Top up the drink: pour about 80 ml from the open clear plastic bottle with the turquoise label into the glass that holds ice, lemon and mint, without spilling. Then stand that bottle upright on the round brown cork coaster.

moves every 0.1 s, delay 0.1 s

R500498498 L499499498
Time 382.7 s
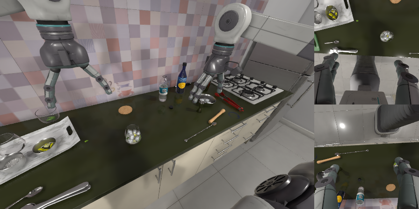C536 R556556349500600500412500452126t500425646i512574647m488574647e628518293 L450546324500600500588500548126t500575645i512426647m488426647e396516251

R499499500501500501500t500506500i500494500m500494500
R498501504502500501500t500512500i500489500m500489500
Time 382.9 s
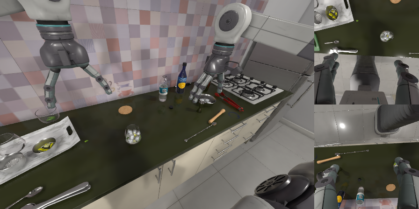C536 R556556349500600500412500452126t500425646i512574647m488574647e628518293 L450547324500600500588500548126t500575645i512426647m488426647e396516251

R498504510505499503500i500489500m500489500
R497507517507498505500t500502500i500499500m500499500
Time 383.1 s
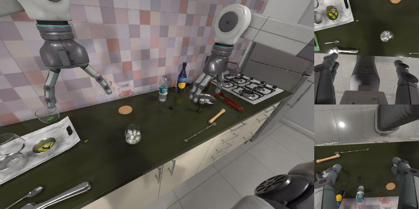C536 R556556351499600502412500452115t500433646i512566647m488566647e628519293 L449547324500600500588500548126t500575645i512426647m488426647e396516251

R495510524510498507500t500509502i500494502m500494502
R494513531512498509500t500500499i500498500m500498500
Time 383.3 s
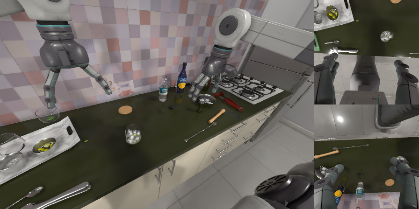C536 R552559356494600508413499451112t500435646i512564647m488564647e626522294 L446547324500600500588500548126t500575645i512426647m488426647e393516251

R493515535514498510500t500501499i500497499m500497499
R493516537515497510500t500499499i500499499m500499499
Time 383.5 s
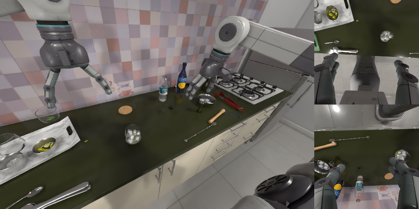C536 R553562364487598517414497449105t500439647i512561648m488561648e631526295 L450547324500600500588500548126t500575645i512426647m488426647e396516251

R493515537515497510500t500508501i500496500m500496500
R492515536515497510500t500501500i500500499m500500499e504526504
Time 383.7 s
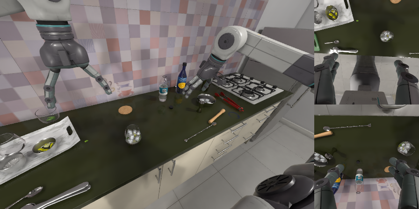C536 R552566373479594527415496447106t500437646i512561647m488561647e632534297 L449547324500600500588500548126t500575645i512426647m488426647e396516251

R492516537515498511500t500506501i500495501m500495501e504516499 L500498498
R493516537515498511500t500496499i500502499m500502499
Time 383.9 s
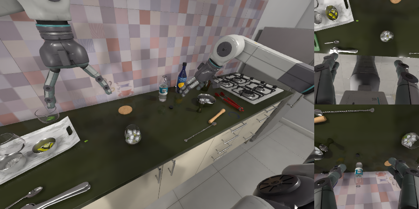C536 R546573382471589536417496445100t500441646i512559647m488559647e630543299 L446550325500600500588500548126t500575645i512426647m488426647e393519252

R493516537515497510500i500502500m500502500
R493517538516497510500
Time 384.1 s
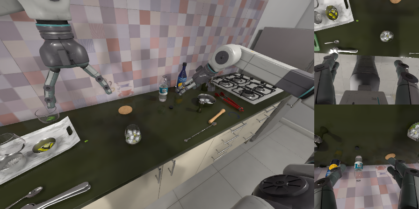C536 R548573390464582544418495443100t500441646i512558647m488558647e634542297 L450546324500600500588500548126t500575645i512426647m488426647e396516251

R493517538516497511500
R493516539515498511500
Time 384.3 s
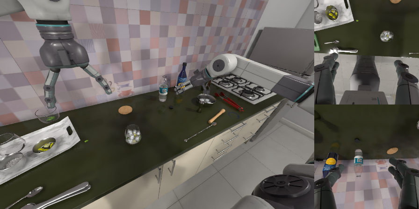C536 R546577399456573552420495440105t500438646i512560647m488560647e634544298 L450546324500600500588500548126t500575645i512426647m488426647e396516251

R493517538515498511500
R493517538516497511500 L499499498
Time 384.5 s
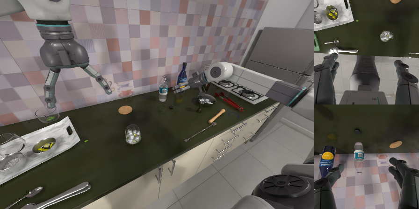C536 R544581408450564559422495438106t500438646i512561647m488561647e633547300 L450546324500600500588500548126t500575645i512426647m488426647e396516251

R493517538516497511500
R492516538515498511500
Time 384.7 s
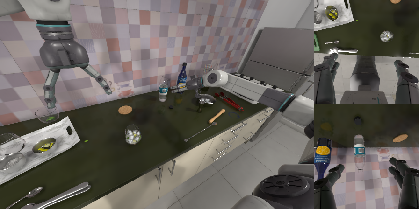C536 R543585417443552564424496435106t500438645i512561647m488561647e632553302 L450546324500600500588500548126t500575645i512426647m488426647e396516251

R492518538514498511500
R493519537514498510500
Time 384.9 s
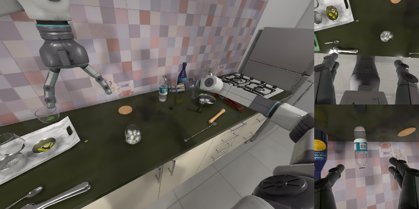C536 R541588426438540568425497434106t500438645i512561647m488561647e629562306 L449546324500600500588500548126t500575645i512426647m488426647e396516251

R494523534513499509500
R493527529511499507500
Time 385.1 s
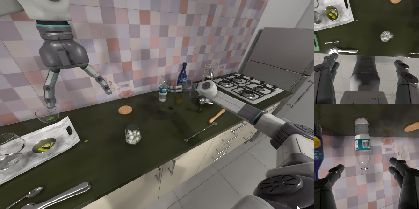C536 R536596435434529570427499432106t500438645i512561647m488561647e620578310 L446550325500600500588500548126t500575645i512426647m488426647e393519252

R493527521508500505500
R493525514505500504500
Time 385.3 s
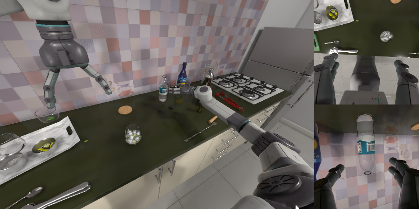C536 R534602441433521571428500431106t500438645i512561647m488561647e612593312 L446549324500600500588500548126t500575645i512426647m488426647e393519252

R495518507
R496513503
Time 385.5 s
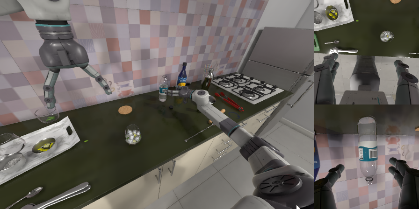C536 R533608444432518571428500431106t500438645i512561647m488561647e605601312 L446549324500600500588500548126t500575645i512426647m488426647e393519251

R498506500
R499502498
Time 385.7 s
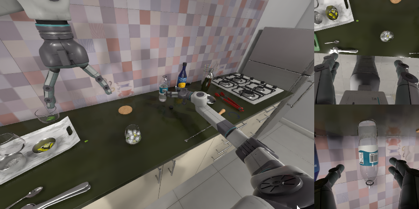C536 R532610445432517571428500431106t500438645i512561647m488561647e602604313 L446549324500600500588500548126t500575645i512426647m488426647e393519252

hold
hold
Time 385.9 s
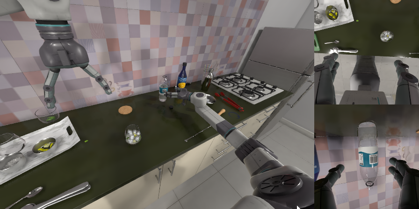C536 R532611445432517571428500431106t500438645i512561647m488561647e601604313 L446549324500600500588500548126t500575645i512426647m488426647e393519252

hold
hold
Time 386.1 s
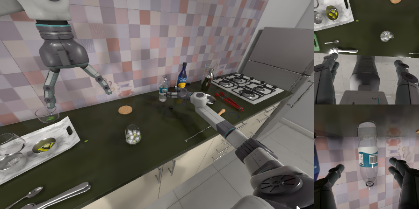C536 R532611445432517571428500431106t500438645i512561647m488561647e601604313 L446549324500600500588500548126t500575645i512426647m488426647e393519252

hold
R500496498
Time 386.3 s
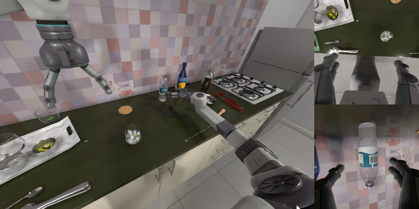C536 R532611445432517571428500431106t500438645i512561647m488561647e601604313 L446549324500600500588500548126t500575645i512426647m488426647e393519252

R500495497
hold
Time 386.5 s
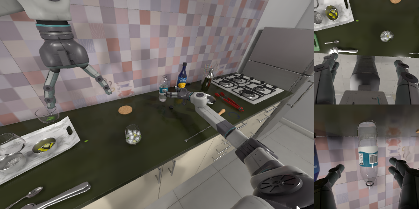C536 R532610445432517571428500431106t500438645i512561647m488561647e601604313 L446549324500600500588500548126t500575645i512426647m488426647e393519252

R500498498
hold
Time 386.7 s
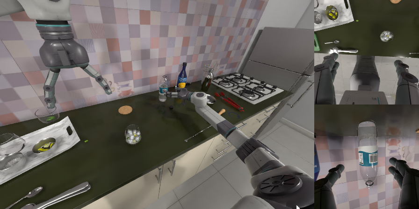C536 R532610444432517571428500431106t500438645i512561647m488561647e602604313 L446549324500600500588500548126t500575645i512426647m488426647e393519252

Rt500502500
R497498500t500507500i500496500m500496500
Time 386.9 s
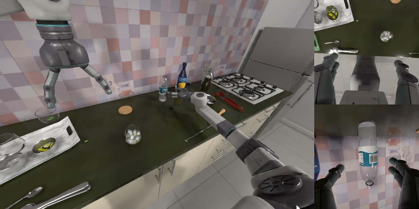C536 R532610444432517571428500431106t500438645i512561647m488561647e602604313 L446549324500600500588500548126t500575645i512426647m488426647e393519252

R495499502t500506500
R491502507i500496500m500496500
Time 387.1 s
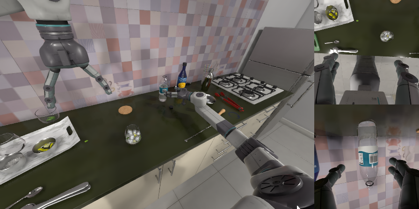C536 R532610445432517571428500431101t500442645i512559647m488559647e601604313 L446549324500600500588500548126t500575645i512426647m488426647e393519252

R485504513i500496500m500496500
R480505517t500501500i500496500m500496500
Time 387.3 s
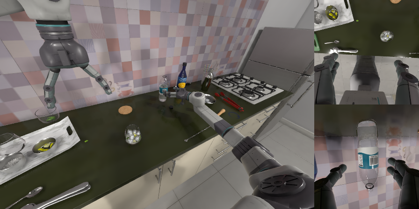C536 R529611447432517571428500431096t500444645i512557647m488557647e599604315 L446549324500600500588500548126t500575645i512426647m488426647e393519252

R477506520t500501500i500496500m500496500
R476506521t500502500i500495500m500495500
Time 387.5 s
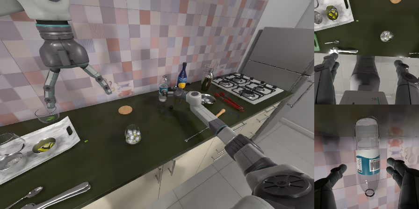C536 R525613452432517571428500431093t500444646i512554647m488554647e593605318 L446549325500600500588500548126t500575645i512426647m488426647e393519252

R476506521t500503500i500495500m500495500
R477506519500501500500t500503500i500495500m500495500
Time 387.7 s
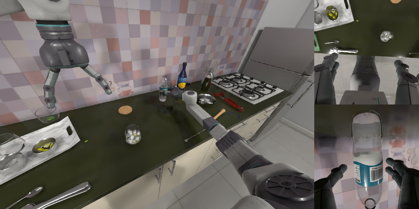C536 R520615457432517571428500431090t500445645i512552647m488552647e585605322 L446550324500600500588500548126t500575645i512426647m488426647e393519252

R479505517t500503500i500495500m500495500
R484504513t500503500i500495500m500495500
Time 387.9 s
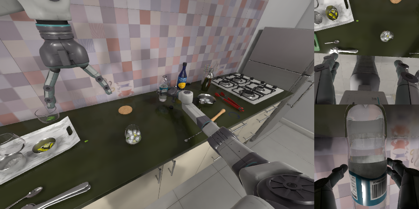C536 R515617461432517571428500431085t500447645i512549647m488549647e576603326 L446549324500600500588500548126t500575645i512426647m488426647e393519252

R489501507t500503500i500495500m500495500
R495499502t500504500i500495500m500495500
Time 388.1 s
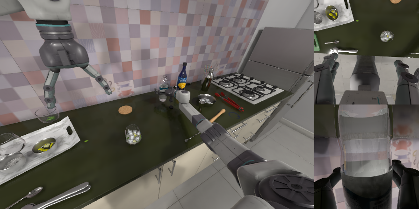C536 R512618464432517571427500431081t500449645i512546647m488546647e569601329 L447549324500600500588500548126t500575645i512426647m488426647e394519252

R498498500t500504500i500495500m500495500
Rt500504500i500495500m500495500
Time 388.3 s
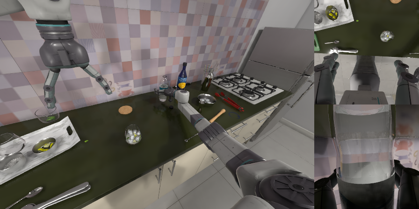C537 R512618464432517571427500431076t500451645i512544647m488544647e568600328 L448549323500600500588500548126t500575645i512426647m488426647e396519250

Rt500504500i500495500m500495500
R500497497t500504500i500495500m500495500
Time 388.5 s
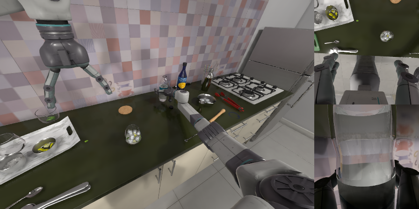C536 R511618465432517572427500431071t500453645i512541647m488541647e566600330 L447549324500600500588500548126t500575645i512426647m488426647e393519252

Rt500504500i500495500m500495500
Rt500505500i500495500m500495500
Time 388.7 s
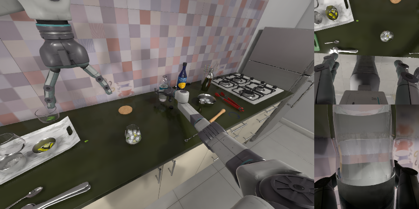C536 R511618465432517572427500431066t500455645i512538647m488538647e566600330 L447549324500600500588500548126t500575645i512426647m488426647e393519252

Rt500505500i500495500m500495500
Rt500505500i500495500m500495500
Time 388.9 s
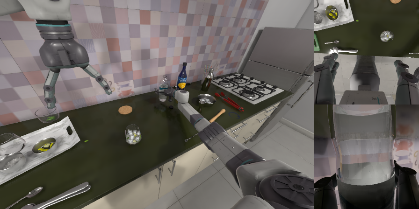C536 R511618465432517572427500431061t500458645i512536647m488536647e566600330 L447549324500600500588500548126t500575645i512426647m488426647e394519252

Rt500505500i500495500m500495500
Rt500505500i500495500m500495500
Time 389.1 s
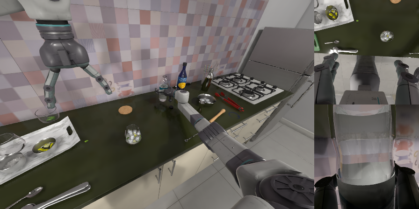C536 R511618465432517572427500431055t500461645i512533647m488533647e566600330 L447549324500600500588500548126t500575645i512426647m488426647e393519252

Rt500505500i500495500m500495500
Rt500505500i500495500m500495500
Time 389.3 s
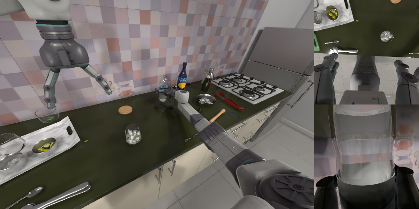C536 R511618465432517572427500431050t500464645i512530647m488530647e566600330 L447549324500600500588500548126t500575645i512426647m488426647e393519252

Rt500505500i500495500m500495500
Rt500505500i500495500m500495500
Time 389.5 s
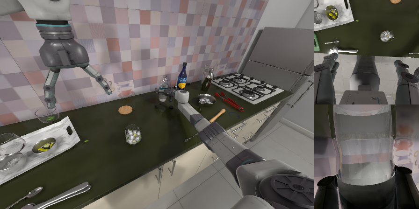C536 R511618465432517572427500431044t500466645i512527647m488527647e566600330 L447549324500600500588500548126t500575645i512426647m488426647e393519252

Rt500505500i500495500m500495500
Rt500505500i500495500m500495500
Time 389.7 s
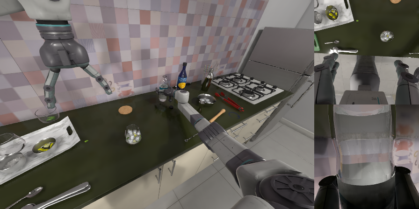C536 R511618465432517572427500431039t500469646i512525647m488525647e566600330 L447549324500600500588500548126t500575645i512426647m488426647e393519252

Rt500505500i500495500m500500499
Rt500505500i500495500m500501500
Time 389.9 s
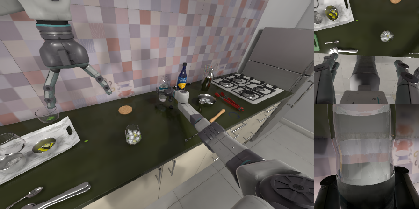C536 R511618465432517572427500431033t500472645i512522647m488522647e566600330 L447549324500600500588500548126t500575645i512426647m488426647e394519252

Rt500505500i500495500
Rt500505500i500499500
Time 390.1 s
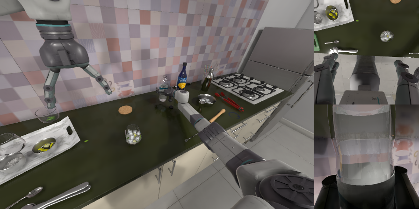C537 R512618464432517572427500431029t500475645i512519647m488523646e568600329 L448549323500600500588500548126t500575645i512426647m488426647e395519250

Rt500505500
Rt500501500i500499500m500499500
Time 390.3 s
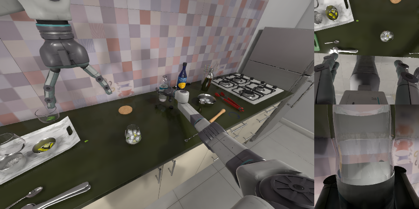C537 R512618464432517572427500431026t500478645i512518647m488524647e568600329 L448549323500600500588500548126t500575645i512426647m488426647e395519250

Rt500508497i500490497m500492498
Rt500515493i500483494m500485495
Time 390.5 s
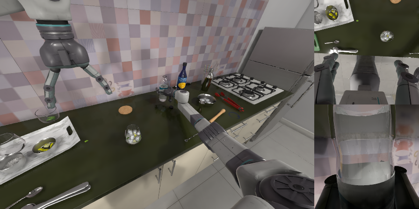C537 R512618464432517572427500431025t500479645i512519647m488524647e568600329 L448549323500600500588500548126t500575645i512426647m488426647e395519250

Rt500521490i500481492m500482493
Rt500517492i500486494m500487495
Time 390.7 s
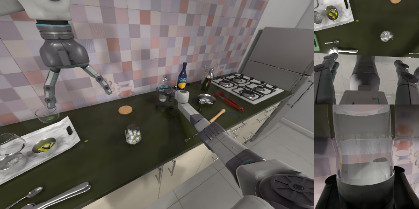C537 R512618464432517572427500431012t500484643i512511644m488515644e568600329 L448549323500600500588500548126t500575645i512426647m488426647e395519250

Rt500517494i500489497m500493499
Rt500515494i500492498m500498501
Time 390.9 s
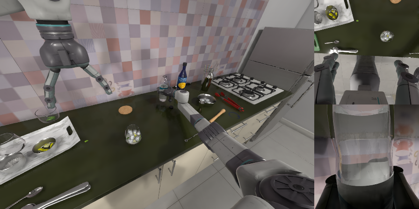C537 R512618464432517572427500431005t500487642i512507642m488509641e568600329 L448549323500600500588500548126t500575645i512426647m488426647e395519250

hold
Rm500497500
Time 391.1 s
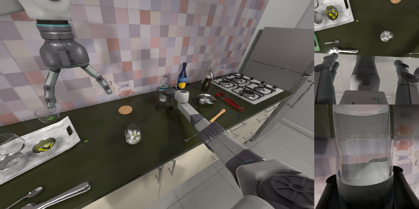C537 R512618464432517572427500431005t500487642i512508643m488510643e568600329 L448549323500600500588500548126t500575645i512426647m488426647e395519250

R500497497
hold
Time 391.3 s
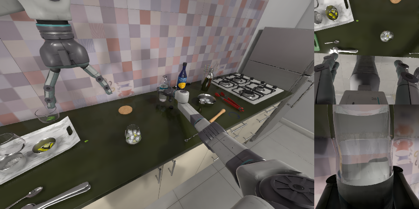C537 R512618464432517572427500431005t500487642i512508643m488511643e568600329 L448549323500600500588500548126t500575645i512426647m488426647e395519250

hold
R500495497
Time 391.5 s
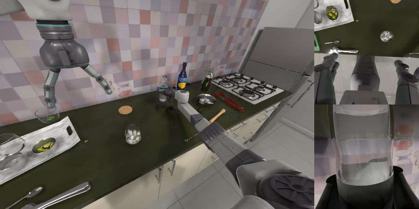C536 R511618465432517572427500431005t500487642i512508643m488511643e566600330 L447549324500600500588500548126t500575645i512426647m488426647e394519252

R500491497
R499485497
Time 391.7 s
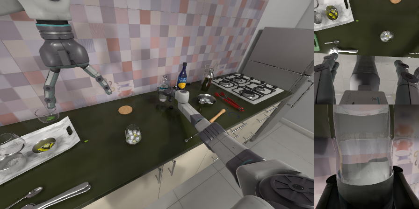C536 R511618465432517572427500431005t500487642i512508643m488511643e567600329 L447549324500600500588500548126t500575645i512426647m488426647e394519251

R499480496
R498477491501499499500
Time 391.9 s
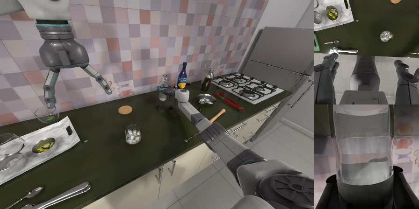C536 R510615464432517572427500431005t500487642i512508643m488511643e568600329 L447549324500600500588500548126t500575645i512426647m488426647e393519251

R496477485503498497500
R492481476504498495500
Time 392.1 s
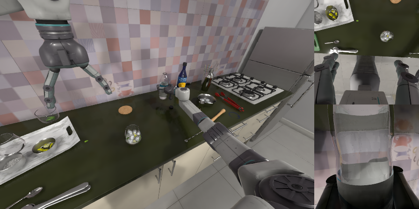C536 R510611463432517571428502431005t500487642i512508643m488511643e571600329 L447549324500600500588500548126t500575645i512426647m488426647e393519251

R489487469506497495500i500492498m500495498 L500499498
R486492460508496494500
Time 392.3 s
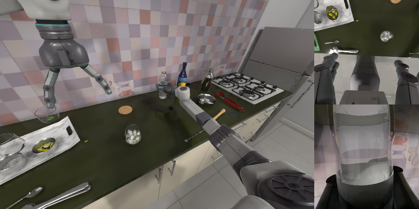C536 R508608457432517571429507430005t500487642i512508643m488511643e577601327 L447549324500600500588500548126t500575645i512426647m488426647e393519251

R484495454509495492500
R482497450509495492500
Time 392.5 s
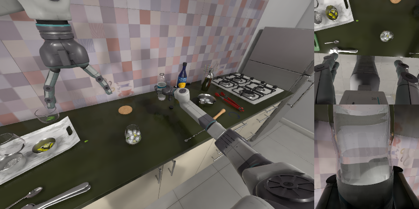C536 R505607449430515570432515429005t500487642i512508643m488510642e584604323 L447550324500600500588500548126t500575645i512426647m488426647e393519251

R482498450510495492500i500491497m500497500
R482498452510495492500
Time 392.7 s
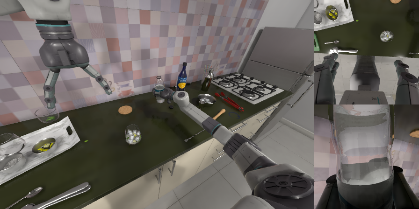C536 R501607438429514569435524428005t500487642i512508643m488510642e591605319 L447549324500600500588500548126t500575645i512426647m488426647e393519251

R482497452510494491500
R482497452510494491500
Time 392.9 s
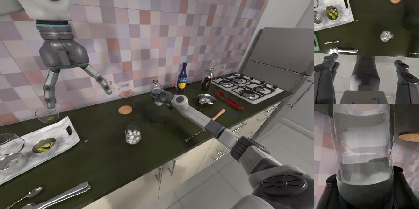C536 R497607428427513567439533428005t500487642i512508643m488511643e597605315 L447549324500600500588500548126t500575645i512426647m488426647e393519252

R483498452509495492500
R484498456508495493500
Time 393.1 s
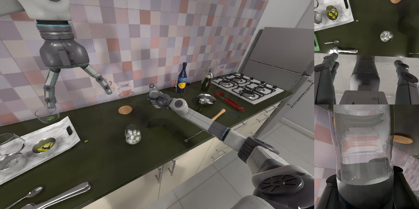C536 R493607417425513565445542428005t500487642i512508643m488511643e603603313 L447550324500600500588500548126t500575645i512426647m488426647e393519252

R484497459509495493500
R485498462509496492500
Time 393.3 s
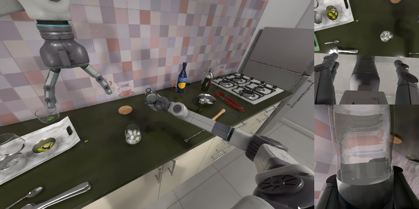C536 R490608408424513563449549429005t500487642i512508643m488511643e608598312 L447550324500600500588500548126t500575645i512426647m488426647e393519252

R488499465509496492500
R492501472510497492500
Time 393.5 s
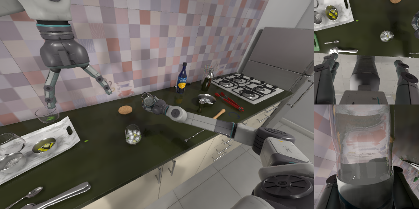C536 R486608400423513562454557432005t500487642i512508643m488511643e611589315 L446549324500600500588500548126t500575645i512426647m488426647e393519252

R492504478510497491500
R495503487511499491500
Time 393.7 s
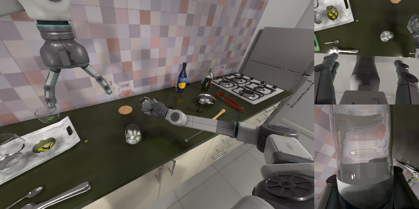C536 R485609395422512562459565436005t500487642i512508643m488511643e613585315 L447550325500600500588500548126t500575645i512426647m488426647e394519252

R498505493512499492500
R499506497512499492500
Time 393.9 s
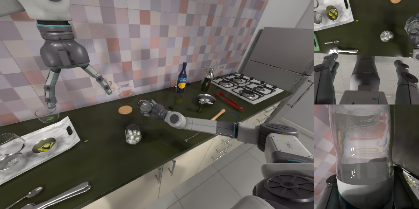C536 R484610393423512562464572441005t500487642i512508643m488511643e613584316 L447550325500600500588500548126t500575645i512426647m488426647e393519252

R500506499511500492500
R500506498512500492500
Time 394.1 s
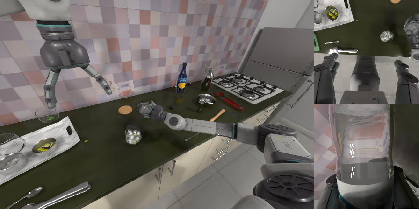C536 R484612393423510563468579448005t500487642i512508643m488511643e612585316 L447550325500600500588500548126t500575645i512426647m488426647e393519252

R500506498512500492500
R500505499511500493500
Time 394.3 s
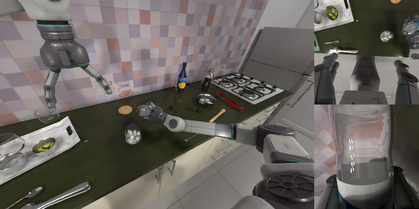C536 R484614392423508564473585456005t500487642i512508643m488511643e612586316 L447550324500600500588500548126t500575645i512426647m488426647e393519252

R500505499511500493500
R500505498510500493500
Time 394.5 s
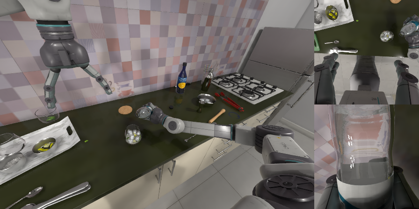C536 R484615393424507564477590463005t500487642i512508643m488511643e611586316 L447550324500600500588500548126t500575645i512426647m488426647e393519252

R500504498508500494500
R500502499506500496500
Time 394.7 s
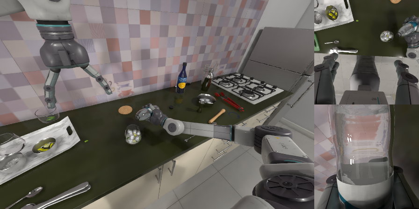C536 R484617392424506565481593470005t500487642i512508643m488511643e611587316 L447550324500600500588500548126t500575645i512426647m488426647e393519252

R500500499504500497500
hold
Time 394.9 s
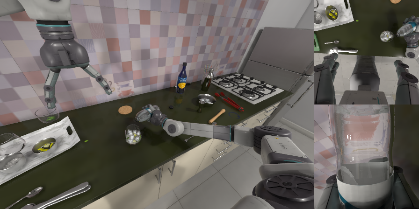C536 R484618393424504565483595474005t500487642i512508643m488511643e610588316 L447550324500600500588500548126t500575645i512426647m488426647e393519252

hold
R499497498500500499500i500492498m500495498
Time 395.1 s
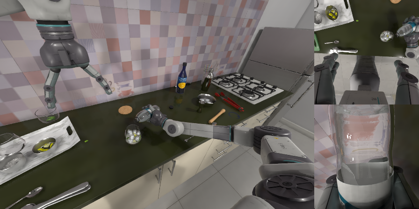C536 R484618393424504565484595475005t500487642i512508643m488511643e610588316 L447550324500600500588500548126t500575645i512426647m488426647e393519252

hold
hold
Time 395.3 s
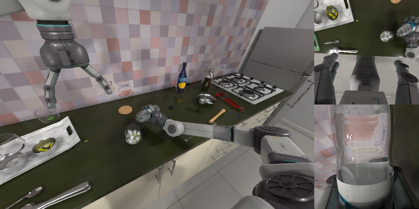C536 R484618392424504565484595475005t500487642i512508643m488510643e610588316 L447550324500600500588500548126t500575645i512426647m488426647e393519252

R499497500502501498500
R498496502504501497500
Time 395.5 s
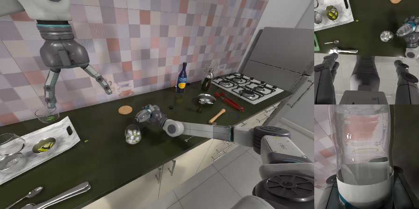C536 R484618393424504565484596475005t500487642i512509643m488510642e610588316 L447550324500600500588500548126t500575645i512426647m488426647e393519252

R499494501505501496500t500516493i500488496m500493498
R500491500505501495500
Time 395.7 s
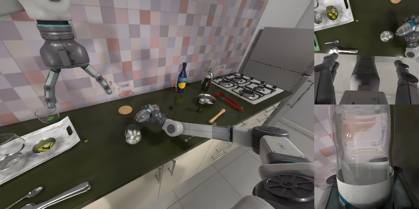C536 R483618393425504566486597479005t500487642i512509643m488510642e609588317 L447550325500600500588500548126t500575645i512426647m488426647e393519252

R501491499506500495500
R501491499507500495500
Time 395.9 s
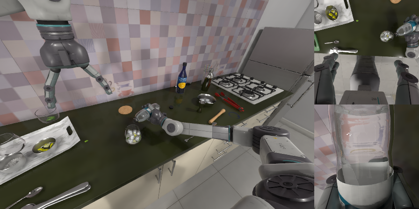C536 R484616393425504566489598483004t500487642i512508643m488508642e610588317 L447550324500600500588500548126t500575645i512426647m488426647e393519252

R501491500507500495500
R500491499506500496500
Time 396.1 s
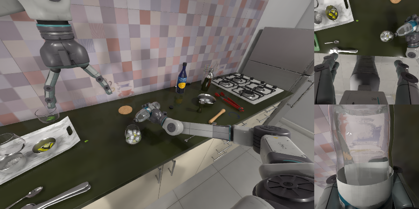C536 R484615394425502567493599488004t500487642i512508643m488508642e610587317 L447550324500600500588500548126t500575645i512426647m488426647e393519252

R499492499505500497500
R499494498504500497500
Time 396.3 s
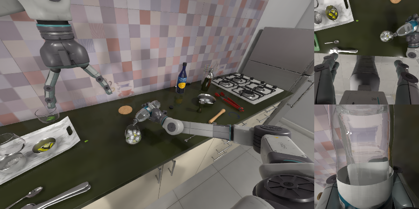C536 R484613394425501567495600493004t500487642i512508643m488508642e610587317 L447550324500600500588500548126t500575645i512426647m488426647e393519252

hold
hold
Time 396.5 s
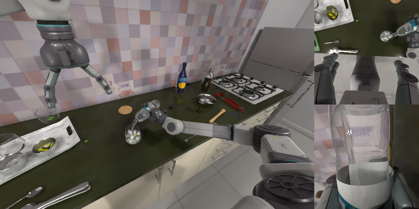C536 R484613394425500567497600496004t500487642i512508643m488508642e610587317 L447550324500600500588500548126t500575645i512426647m488426647e393519252

R500497499
hold
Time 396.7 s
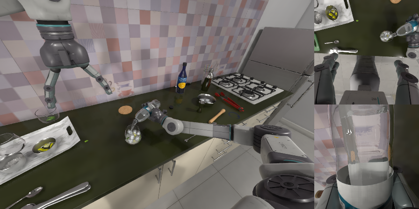C536 R484613394425500567497600496004t500487642i512508643m488508642e610587317 L447550324500600500588500548126t500575645i512426647m488426647e393519252

hold
hold
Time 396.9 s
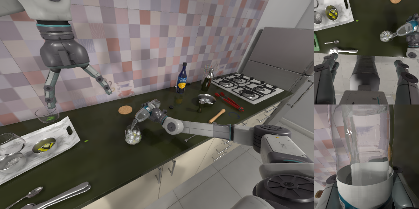C536 R484613394425500567497600496004t500487642i512508643m488508642e610587317 L447550324500600500588500548126t500575645i512426647m488426647e393519252

hold
hold
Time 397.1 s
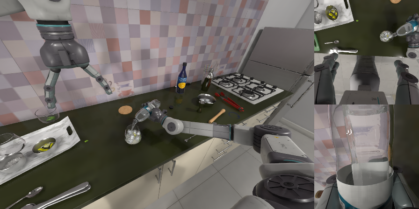C536 R484613394425500567497600496004t500487642i512508643m488508642e610587317 L447550324500600500588500548126t500575645i512426647m488426647e393519252

hold
hold
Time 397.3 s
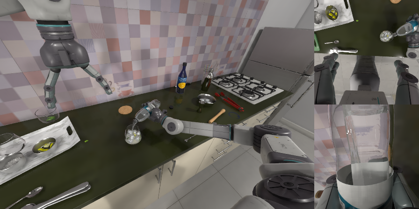C536 R484613394425500567497600496004t500487642i512508643m488508642e610587317 L447550324500600500588500548126t500575645i512426647m488426647e393519252

hold
hold
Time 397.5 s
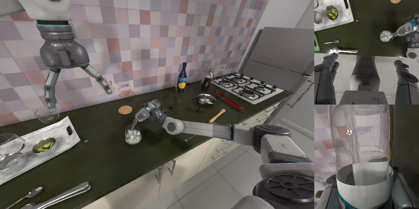C536 R484613394425501567497600496004t500487642i512508643m488508642e610587317 L447550324500600500588500548126t500575645i512426647m488426647e393519252

hold
hold
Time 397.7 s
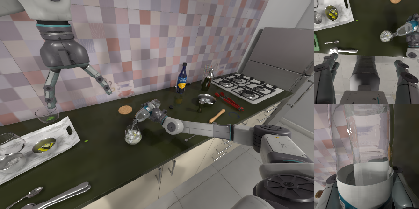C536 R484613394425501567497600496004t500487642i512508643m488508642e610587317 L447550325500600500588500548126t500575645i512426647m488426647e393519252

hold
hold
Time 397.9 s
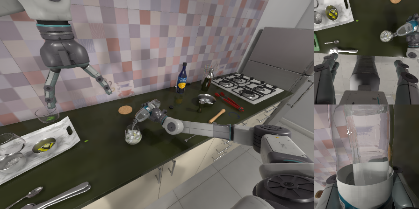C536 R484613394425501567497600496004t500487642i512508643m488508642e610587317 L447550325500600500588500548126t500575645i512426647m488426647e393519252

hold
hold
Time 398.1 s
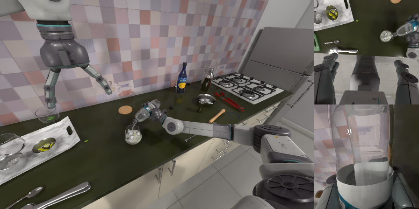C536 R484613394425501567497600496004t500487642i512508643m488508642e610587317 L447550325500600500588500548126t500575645i512426647m488426647e393519252

hold
R499498499
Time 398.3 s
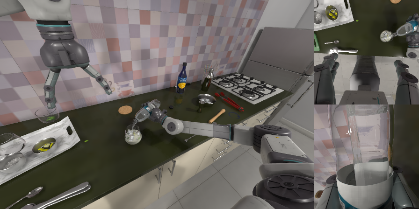C536 R484613394425501567497600496004t500487642i512507643m488508642e610587317 L447550325500600500588500548126t500575645i512426647m488426647e393519252

hold
hold
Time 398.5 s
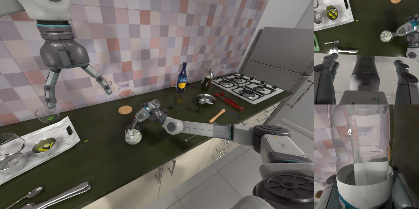C536 R484613394425501567497600496004t500487642i512507643m488508642e610587317 L447550325500600500588500548126t500575645i512426647m488426647e393519252

hold
hold
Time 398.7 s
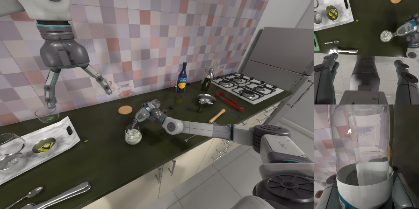C536 R484613394425501567497600496004t500487642i512507643m488508642e610587317 L447550325500600500588500548126t500575645i512426647m488426647e393519252

hold
hold
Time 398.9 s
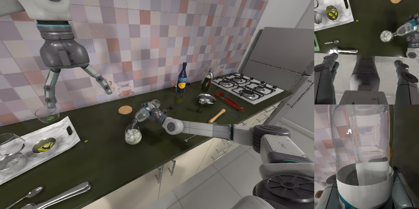C536 R484613394425501567497600496004t500487642i512507643m488508642e610587317 L447550324500600500588500548126t500575645i512426647m488426647e393519252

hold
R500498498499500500500
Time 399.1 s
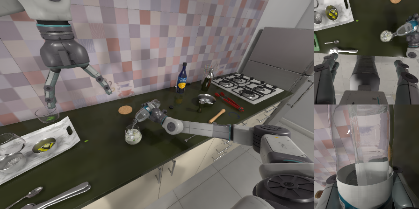C536 R484613394425501567497600496004t500487642i512507643m488508642e610587317 L447550325500600500588500548126t500575645i512426647m488426647e393519252

R500499498498499501500
R500501498495499502500
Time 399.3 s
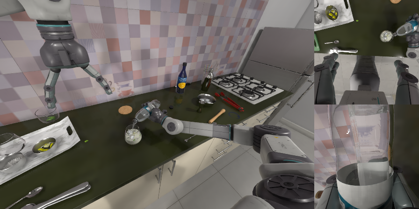C536 R484613394425501566496600495004t500487642i512507643m488508642e610587317 L447550325500600500588500548126t500575645i512426647m488426647e393519252

R500503498493500503500
R499504497491500505500
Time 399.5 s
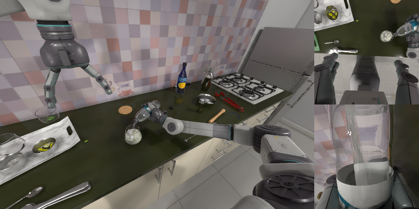C536 R484614394425502566494599490004t500487642i512507643m488508642e610587317 L447550325500600500588500548126t500575645i512426647m488426647e393519252

R499504497489500506500
R499502497488500507500
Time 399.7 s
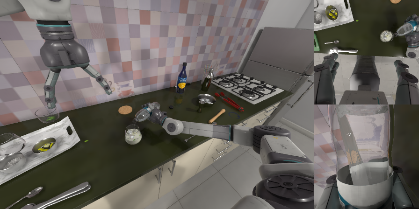C536 R484615394425503566489598483004t500487642i512507643m488508642e610588317 L447550325500600500588500548126t500575645i512426647m488426647e393519252

R499499497487500507500
R500495498486500508500
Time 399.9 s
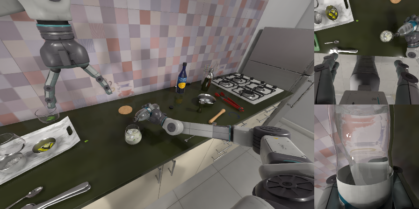C536 R483616393425505565484595474004t500487642i512507643m488508642e610588316 L447550325500600500588500548126t500575645i512426647m488426647e393519252

R500491499486500508500
R500489499485500508500e501495502
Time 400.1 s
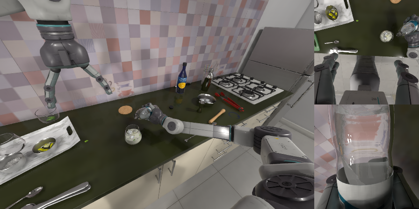C536 R484615393424507565477590464004t500487642i512507643m488508642e610588316 L447550324500600500588500548126t500575645i512426647m488426647e393519252

R500487498485500509500e500495502
R499486499485500509500e501496501
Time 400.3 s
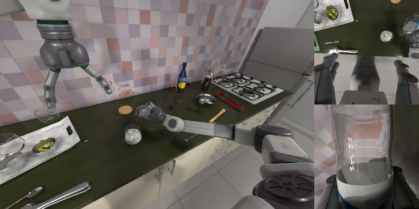C536 R483613393424509564471584454004t500487642i512507643m488508642e611587316 L447549324500600500588500548126t500575645i512426647m488426647e393519252

R498487500485500508500e499498501
R493489503485500508500e495501504
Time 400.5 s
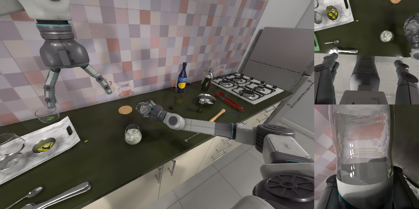C536 R483611393423511563466576445004t500487642i512507643m488508642e611586316 L447549324500600500588500548126t500575645i512426647m488426647e393519252

R487490508485500509500e488504508
R479492515485500509500e480508513
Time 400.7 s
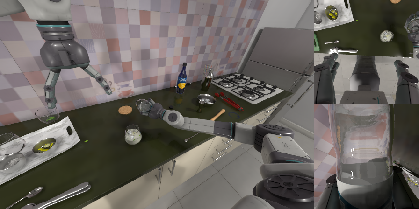C536 R481609395422513561461566436004t500487642i512507643m488508642e611586317 L447550325500600500588500548126t500575645i512426647m488426647e393519252

R472493520485500508500e472509518
R466496524486500508500e464508521
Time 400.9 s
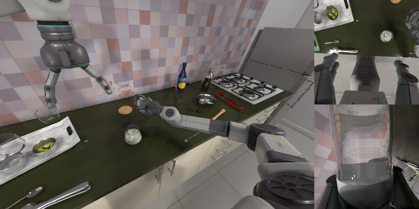C536 R479605398421514560456555429004t500487642i512507643m488508642e610585318 L450547324500600500588500548126t500575645i512426647m488426647e396516251

R461496527486501508500e457507522
R459495528485501508500e453506521
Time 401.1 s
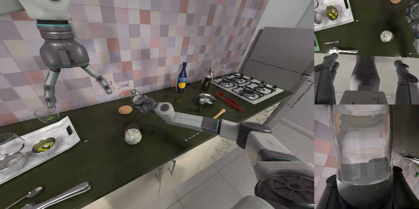C536 R468607405420515558453544423004t500487642i512507643m488508642e599590323 L447549325500600500588500548126t500575645i512426647m488426647e394519252

R459497528485500508500e451505519
R460497528486500508500e448503517
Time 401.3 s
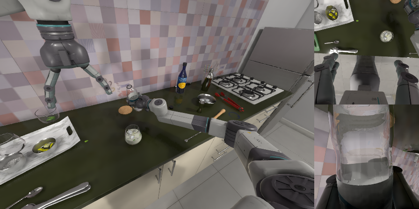C536 R459607411419516556450531419003t500487642i512507643m488508642e589592327 L447550324500600500588500548126t500575645i512426647m488426647e394519252

R460498528486501508500e445503514
R466500524488501507500e449505509
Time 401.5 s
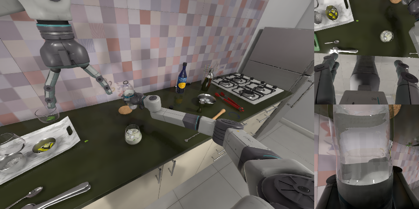C537 R452607417418517554449519416003t500487642i512507643m488508642e580593329 L448549323500600500588500548126t500575645i512426647m488426647e396519250

R472504518490500505500e453505504
R482505512493500503500e463504501
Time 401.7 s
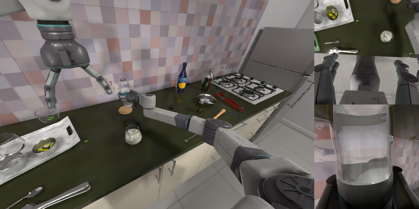C537 R444607422416516553448509415003t500487642i512507643m488508642e570595331 L448549323500600500588500548126t500575645i512426647m488426647e396519250

R486512509493500501500e467504499
R493509503496500500500e480504498
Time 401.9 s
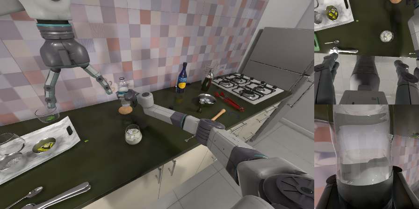C537 R441609424416517552448503415003t500487642i512507643m488508642e563596331 L449549323500600500588500548126t500575645i512426647m488426647e396519250

R499503500e492502499
Re495501500
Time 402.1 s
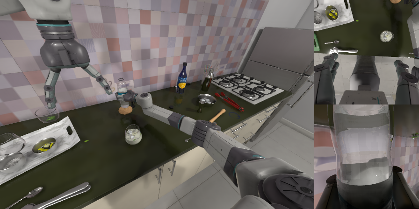C537 R440611425416517552448501415003t500487642i512507643m488508642e559597330 L449549323500600500588500548126t500575645i512426647m488426647e396519250

hold
hold
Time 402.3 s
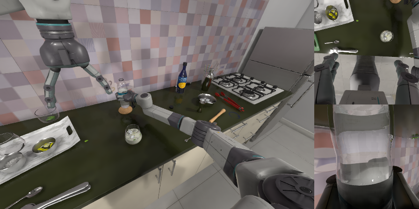C537 R440611425416517552448502415003t500487642i512507643m488508642e559598330 L449549323500600500588500548126t500575645i512426647m488426647e396518250

R500498498
hold
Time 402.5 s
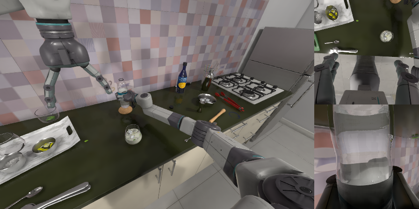C537 R440611425416517552448502415003t500487642i512507643m488508642e559598330 L449549323500600500588500548126t500575645i512426647m488426647e396518250

hold
R500499498
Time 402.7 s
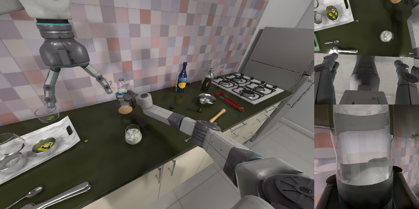C537 R440611425416517552448502415003t500487642i512507643m488508642e559598330 L449549323500600500588500548126t500575645i512426647m488426647e396518250

R500502498
R501505498
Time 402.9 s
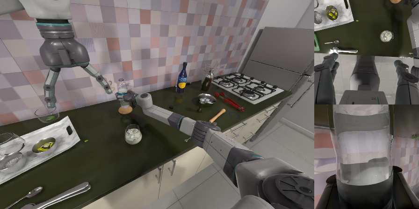C537 R440612425416517552448502415003t500487642i512507643m488508642e559598330 L449549323500600500588500548126t500575645i512426647m488426647e396518250

R501506498499501500500
R500506498
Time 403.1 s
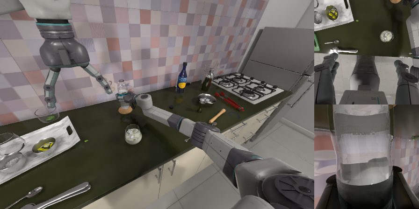C537 R440613425416517552448501415003t500487642i512507643m488508642e558599329 L449549323500600500588500548126t500575645i512426647m488426647e396518250

R500506498
R500503498
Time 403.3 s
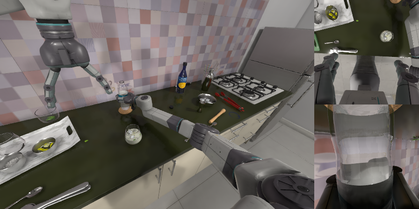C537 R440616425417518552447501415003t500487642i512507643m488508642e557600328 L449549323500600500588500548126t500575645i512426647m488426647e396518250

R500500498
hold
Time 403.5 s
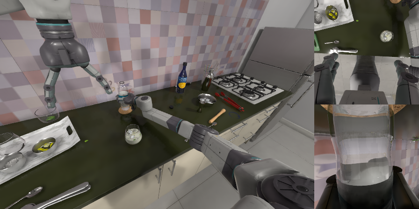C537 R440616425417517552447501415003t500487642i512507643m488508642e557601328 L449549323500600500588500548126t500575645i512426647m488426647e396518250

R500500498
hold
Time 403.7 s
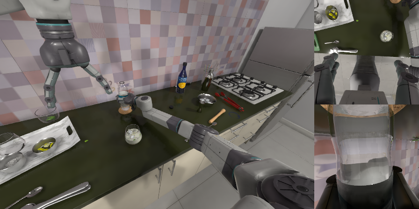C537 R440616425417518552447501415003t500487642i512507643m488508642e557601328 L449549323500600500588500548126t500575645i512426647m488426647e396519250

hold
R500498498
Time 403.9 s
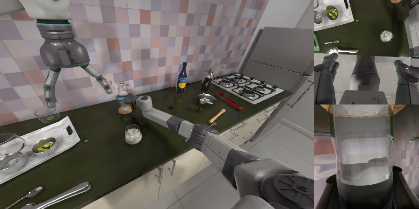C537 R440616425417518552447501415003t500487642i512507643m488508642e557601328 L449549323500600500588500548126t500575645i512426647m488426647e396519250

hold
hold
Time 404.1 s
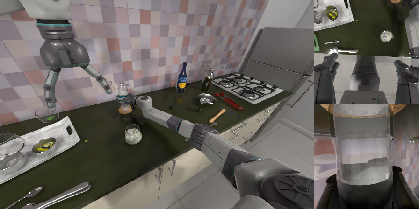C537 R440616425417518552447501415003t500487642i512507643m488508642e557601328 L449549323500600500588500548126t500575645i512426647m488426647e396519250

hold
Rt500511496i500493498m500497499
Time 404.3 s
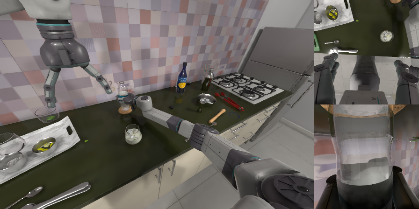C537 R440616425417518552447501415003t500487642i512507643m488508642e557601328 L449549323500600500588500548126t500575645i512426647m488426647e396519250

Rt500503499i500498500m500499500
Rt500499500i500501500m500501500
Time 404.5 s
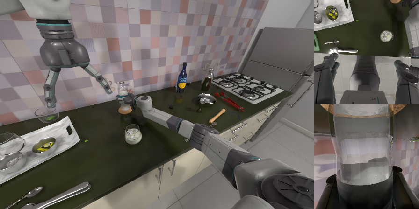C537 R440616425417518552447501415004t500486642i512507643m488508642e557601328 L449549323500600500588500548126t500575645i512426647m488426647e396519250

Ri500501500m500502500
R500498499t500500499i500502499m500502500
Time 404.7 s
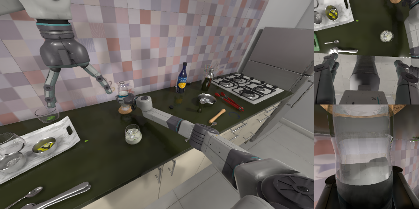C537 R440616425417518552447501415009t500483643i512509644m488509642e557601328 L449549323500600500588500548126t500575645i512426647m488426647e396519250

Rt500500499i500502500m500502500
Rt500494500i500511501m500509502
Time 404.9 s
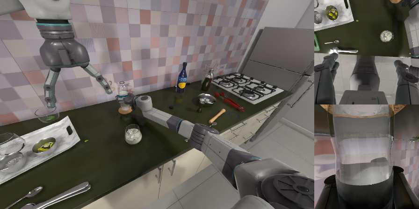C537 R440616425417518552447501415011t500482643i512510643m488511642e557601328 L449549323500600500588500548126t500575645i512426647m488426647e396519250

Rt500485502i500521503m500520504
Rt500475502i500530502m500528504
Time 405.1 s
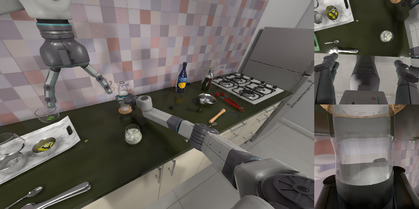C537 R440616425417518552447501415018t500479643i512515644m488515643e557601328 L449549323500600500588500548126t500575645i512426647m488426647e396519250

Rt500474502i500526502m500531502
Rt500479501i500521501m500523501
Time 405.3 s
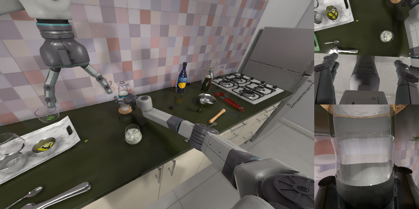C537 R440616425417518552447501415050t500465645i512532646m488531646e557601328 L449549323500600500588500548126t500575645i512426647m488426647e396519250

Rt500483500i500517500m500518500
Rt500489500i500513500m500512500
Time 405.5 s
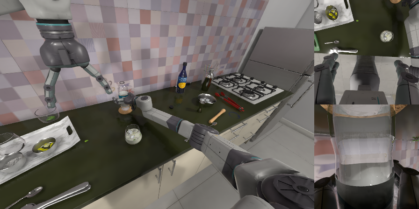C537 R440616425417518552447501415076t500452646i512544647m488546647e557601328 L449549323500600500588500548126t500575645i512426647m488426647e396519250

Ri500509500
hold
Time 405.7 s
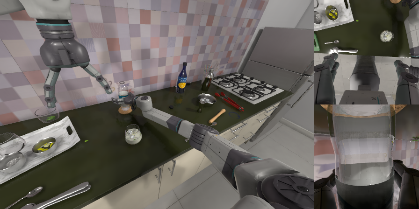C537 R440616425417518552447501415091t500445645i512552647m488553647e557601328 L449549323500600500588500548126t500575645i512426647m488426647e396519250

hold
hold
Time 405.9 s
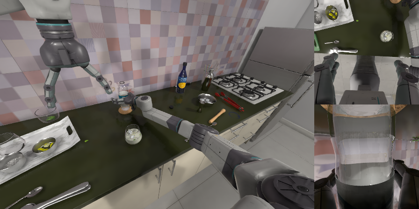C537 R440616425417518552447501415095t500443646i512555647m488555647e557601328 L449549323500600500588500548126t500575645i512426647m488426647e396519250

hold
R501498498
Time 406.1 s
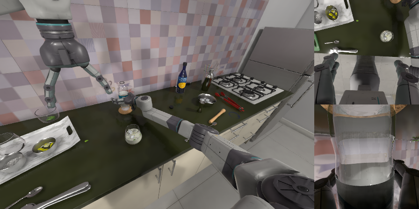C537 R440616425417518552447501415095t500443646i512555647m488555647e557601328 L449549323500600500588500548126t500575645i512426647m488426647e396519250

R503498497
R506498495501500500500
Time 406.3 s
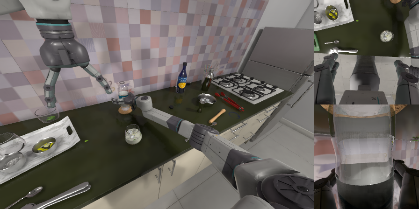C537 R440616425417518552447501415095t500443646i512555647m488555647e557601328 L449549323500600500588500548126t500575645i512426647m488426647e396519250

R510497492
R515495490
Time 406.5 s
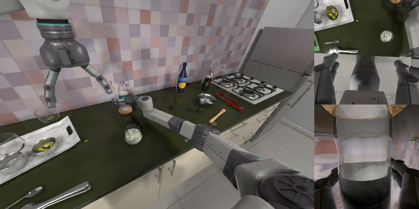C537 R442616424417518552447501415095t500443646i512555647m488555647e559601328 L449549323500600500588500548126t500575645i512426647m488426647e396519250

R519492487
R521491485
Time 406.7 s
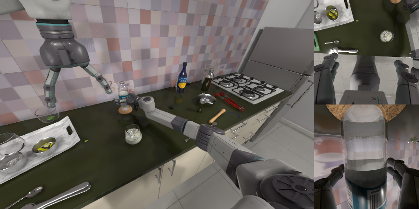C537 R446615422417517552447501415095t500443646i512555647m488555647e564601328 L449549323500600500588500548126t500575645i512426647m488426647e396519250

R523491484
R524489483
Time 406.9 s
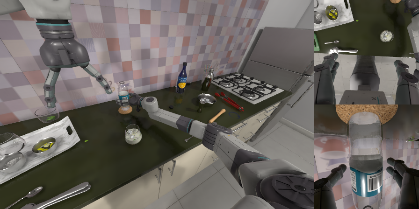C537 R450614419417517553447501415095t500443646i512555647m488555647e571600328 L449549323500600500588500548126t500575645i512426647m488426647e396519250

R525487482
R525483483
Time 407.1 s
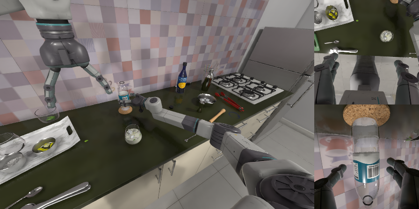C537 R456612415417518553447501415095t500443646i512555647m488555647e579598328 L449549323500600500588500548126t500575645i512426647m488426647e396519250

R526481482
R525479483
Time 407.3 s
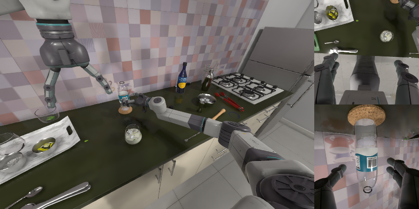C537 R462608412417517553447501415095t500443646i512555647m488555647e586594327 L449549323500600500588500548126t500575645i512426647m488426647e396519250

R522480484
R517483488
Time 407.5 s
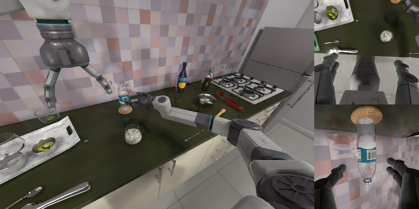C537 R467604408417517553447501415095t500443646i512555647m488555647e594590326 L449549323500600500588500548126t500575645i512426647m488426647e396519250

R512487491
R506492494
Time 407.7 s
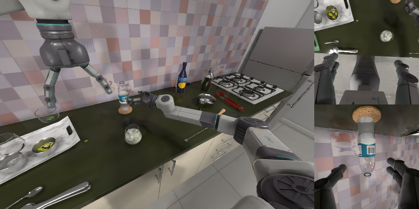C536 R469601408417517553447501415095t500443646i512555647m488555647e597587326 L447549324500600500588500548126t500575645i512426647m488426647e394519252

hold
hold
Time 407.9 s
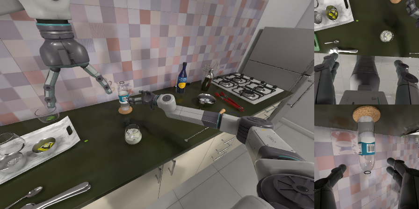C536 R470600407417517553447501415095t500443646i512555647m488555647e599585326 L447549324500600500588500548126t500575645i512426647m488426647e394519252

hold
R500498498
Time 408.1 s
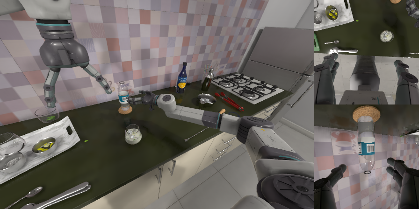C537 R472600406417517552447501415095t500443646i512555647m488555647e601585325 L448549323500600500588500548126t500575645i512426647m488426647e396519250

hold
hold
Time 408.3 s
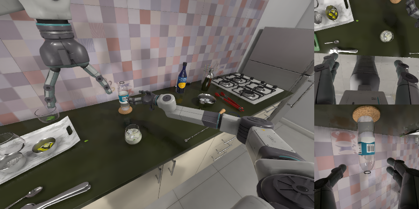C537 R472600406417517552447501415095t500443646i512555647m488555647e601585324 L448549323500600500588500548126t500575645i512426647m488426647e396519250

hold
hold
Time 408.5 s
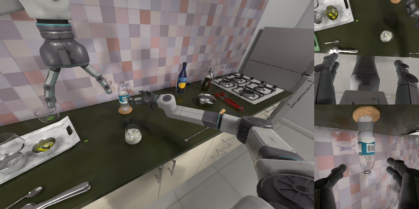C536 R470600407417517552447501415095t500443646i512555647m488555647e599585326 L447549324500600500588500548126t500575645i512426647m488426647e394519252

hold
hold
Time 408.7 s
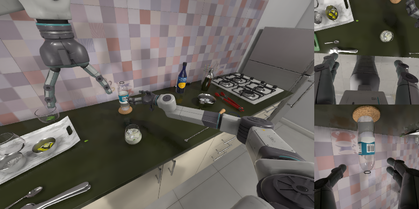C537 R472600406417517552447501415095t500443646i512555647m488555647e601585324 L448549323500600500588500548126t500575645i512426647m488426647e395519250

hold
hold
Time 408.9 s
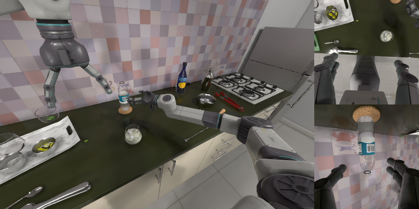C537 R472600406417517552447501415095t500443646i512555647m488555647e601585324 L448549323500600500588500548126t500575645i512426647m488426647e396519250

hold
hold
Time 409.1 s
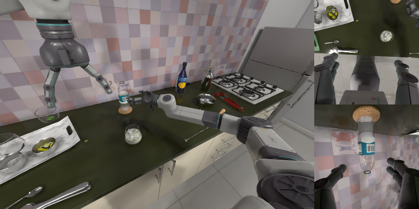C537 R472600406417517552447501415095t500443646i512555647m488555647e601585324 L448549323500600500588500548126t500575645i512426647m488426647e395519250

hold
hold
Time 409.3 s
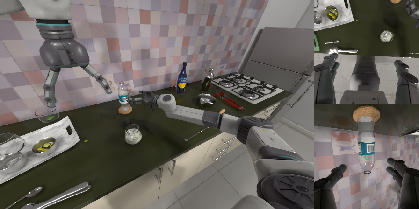C537 R472600406417517552447501415095t500443646i512555647m488555647e601585324 L448549323500600500588500548126t500575645i512426647m488426647e395519250

done
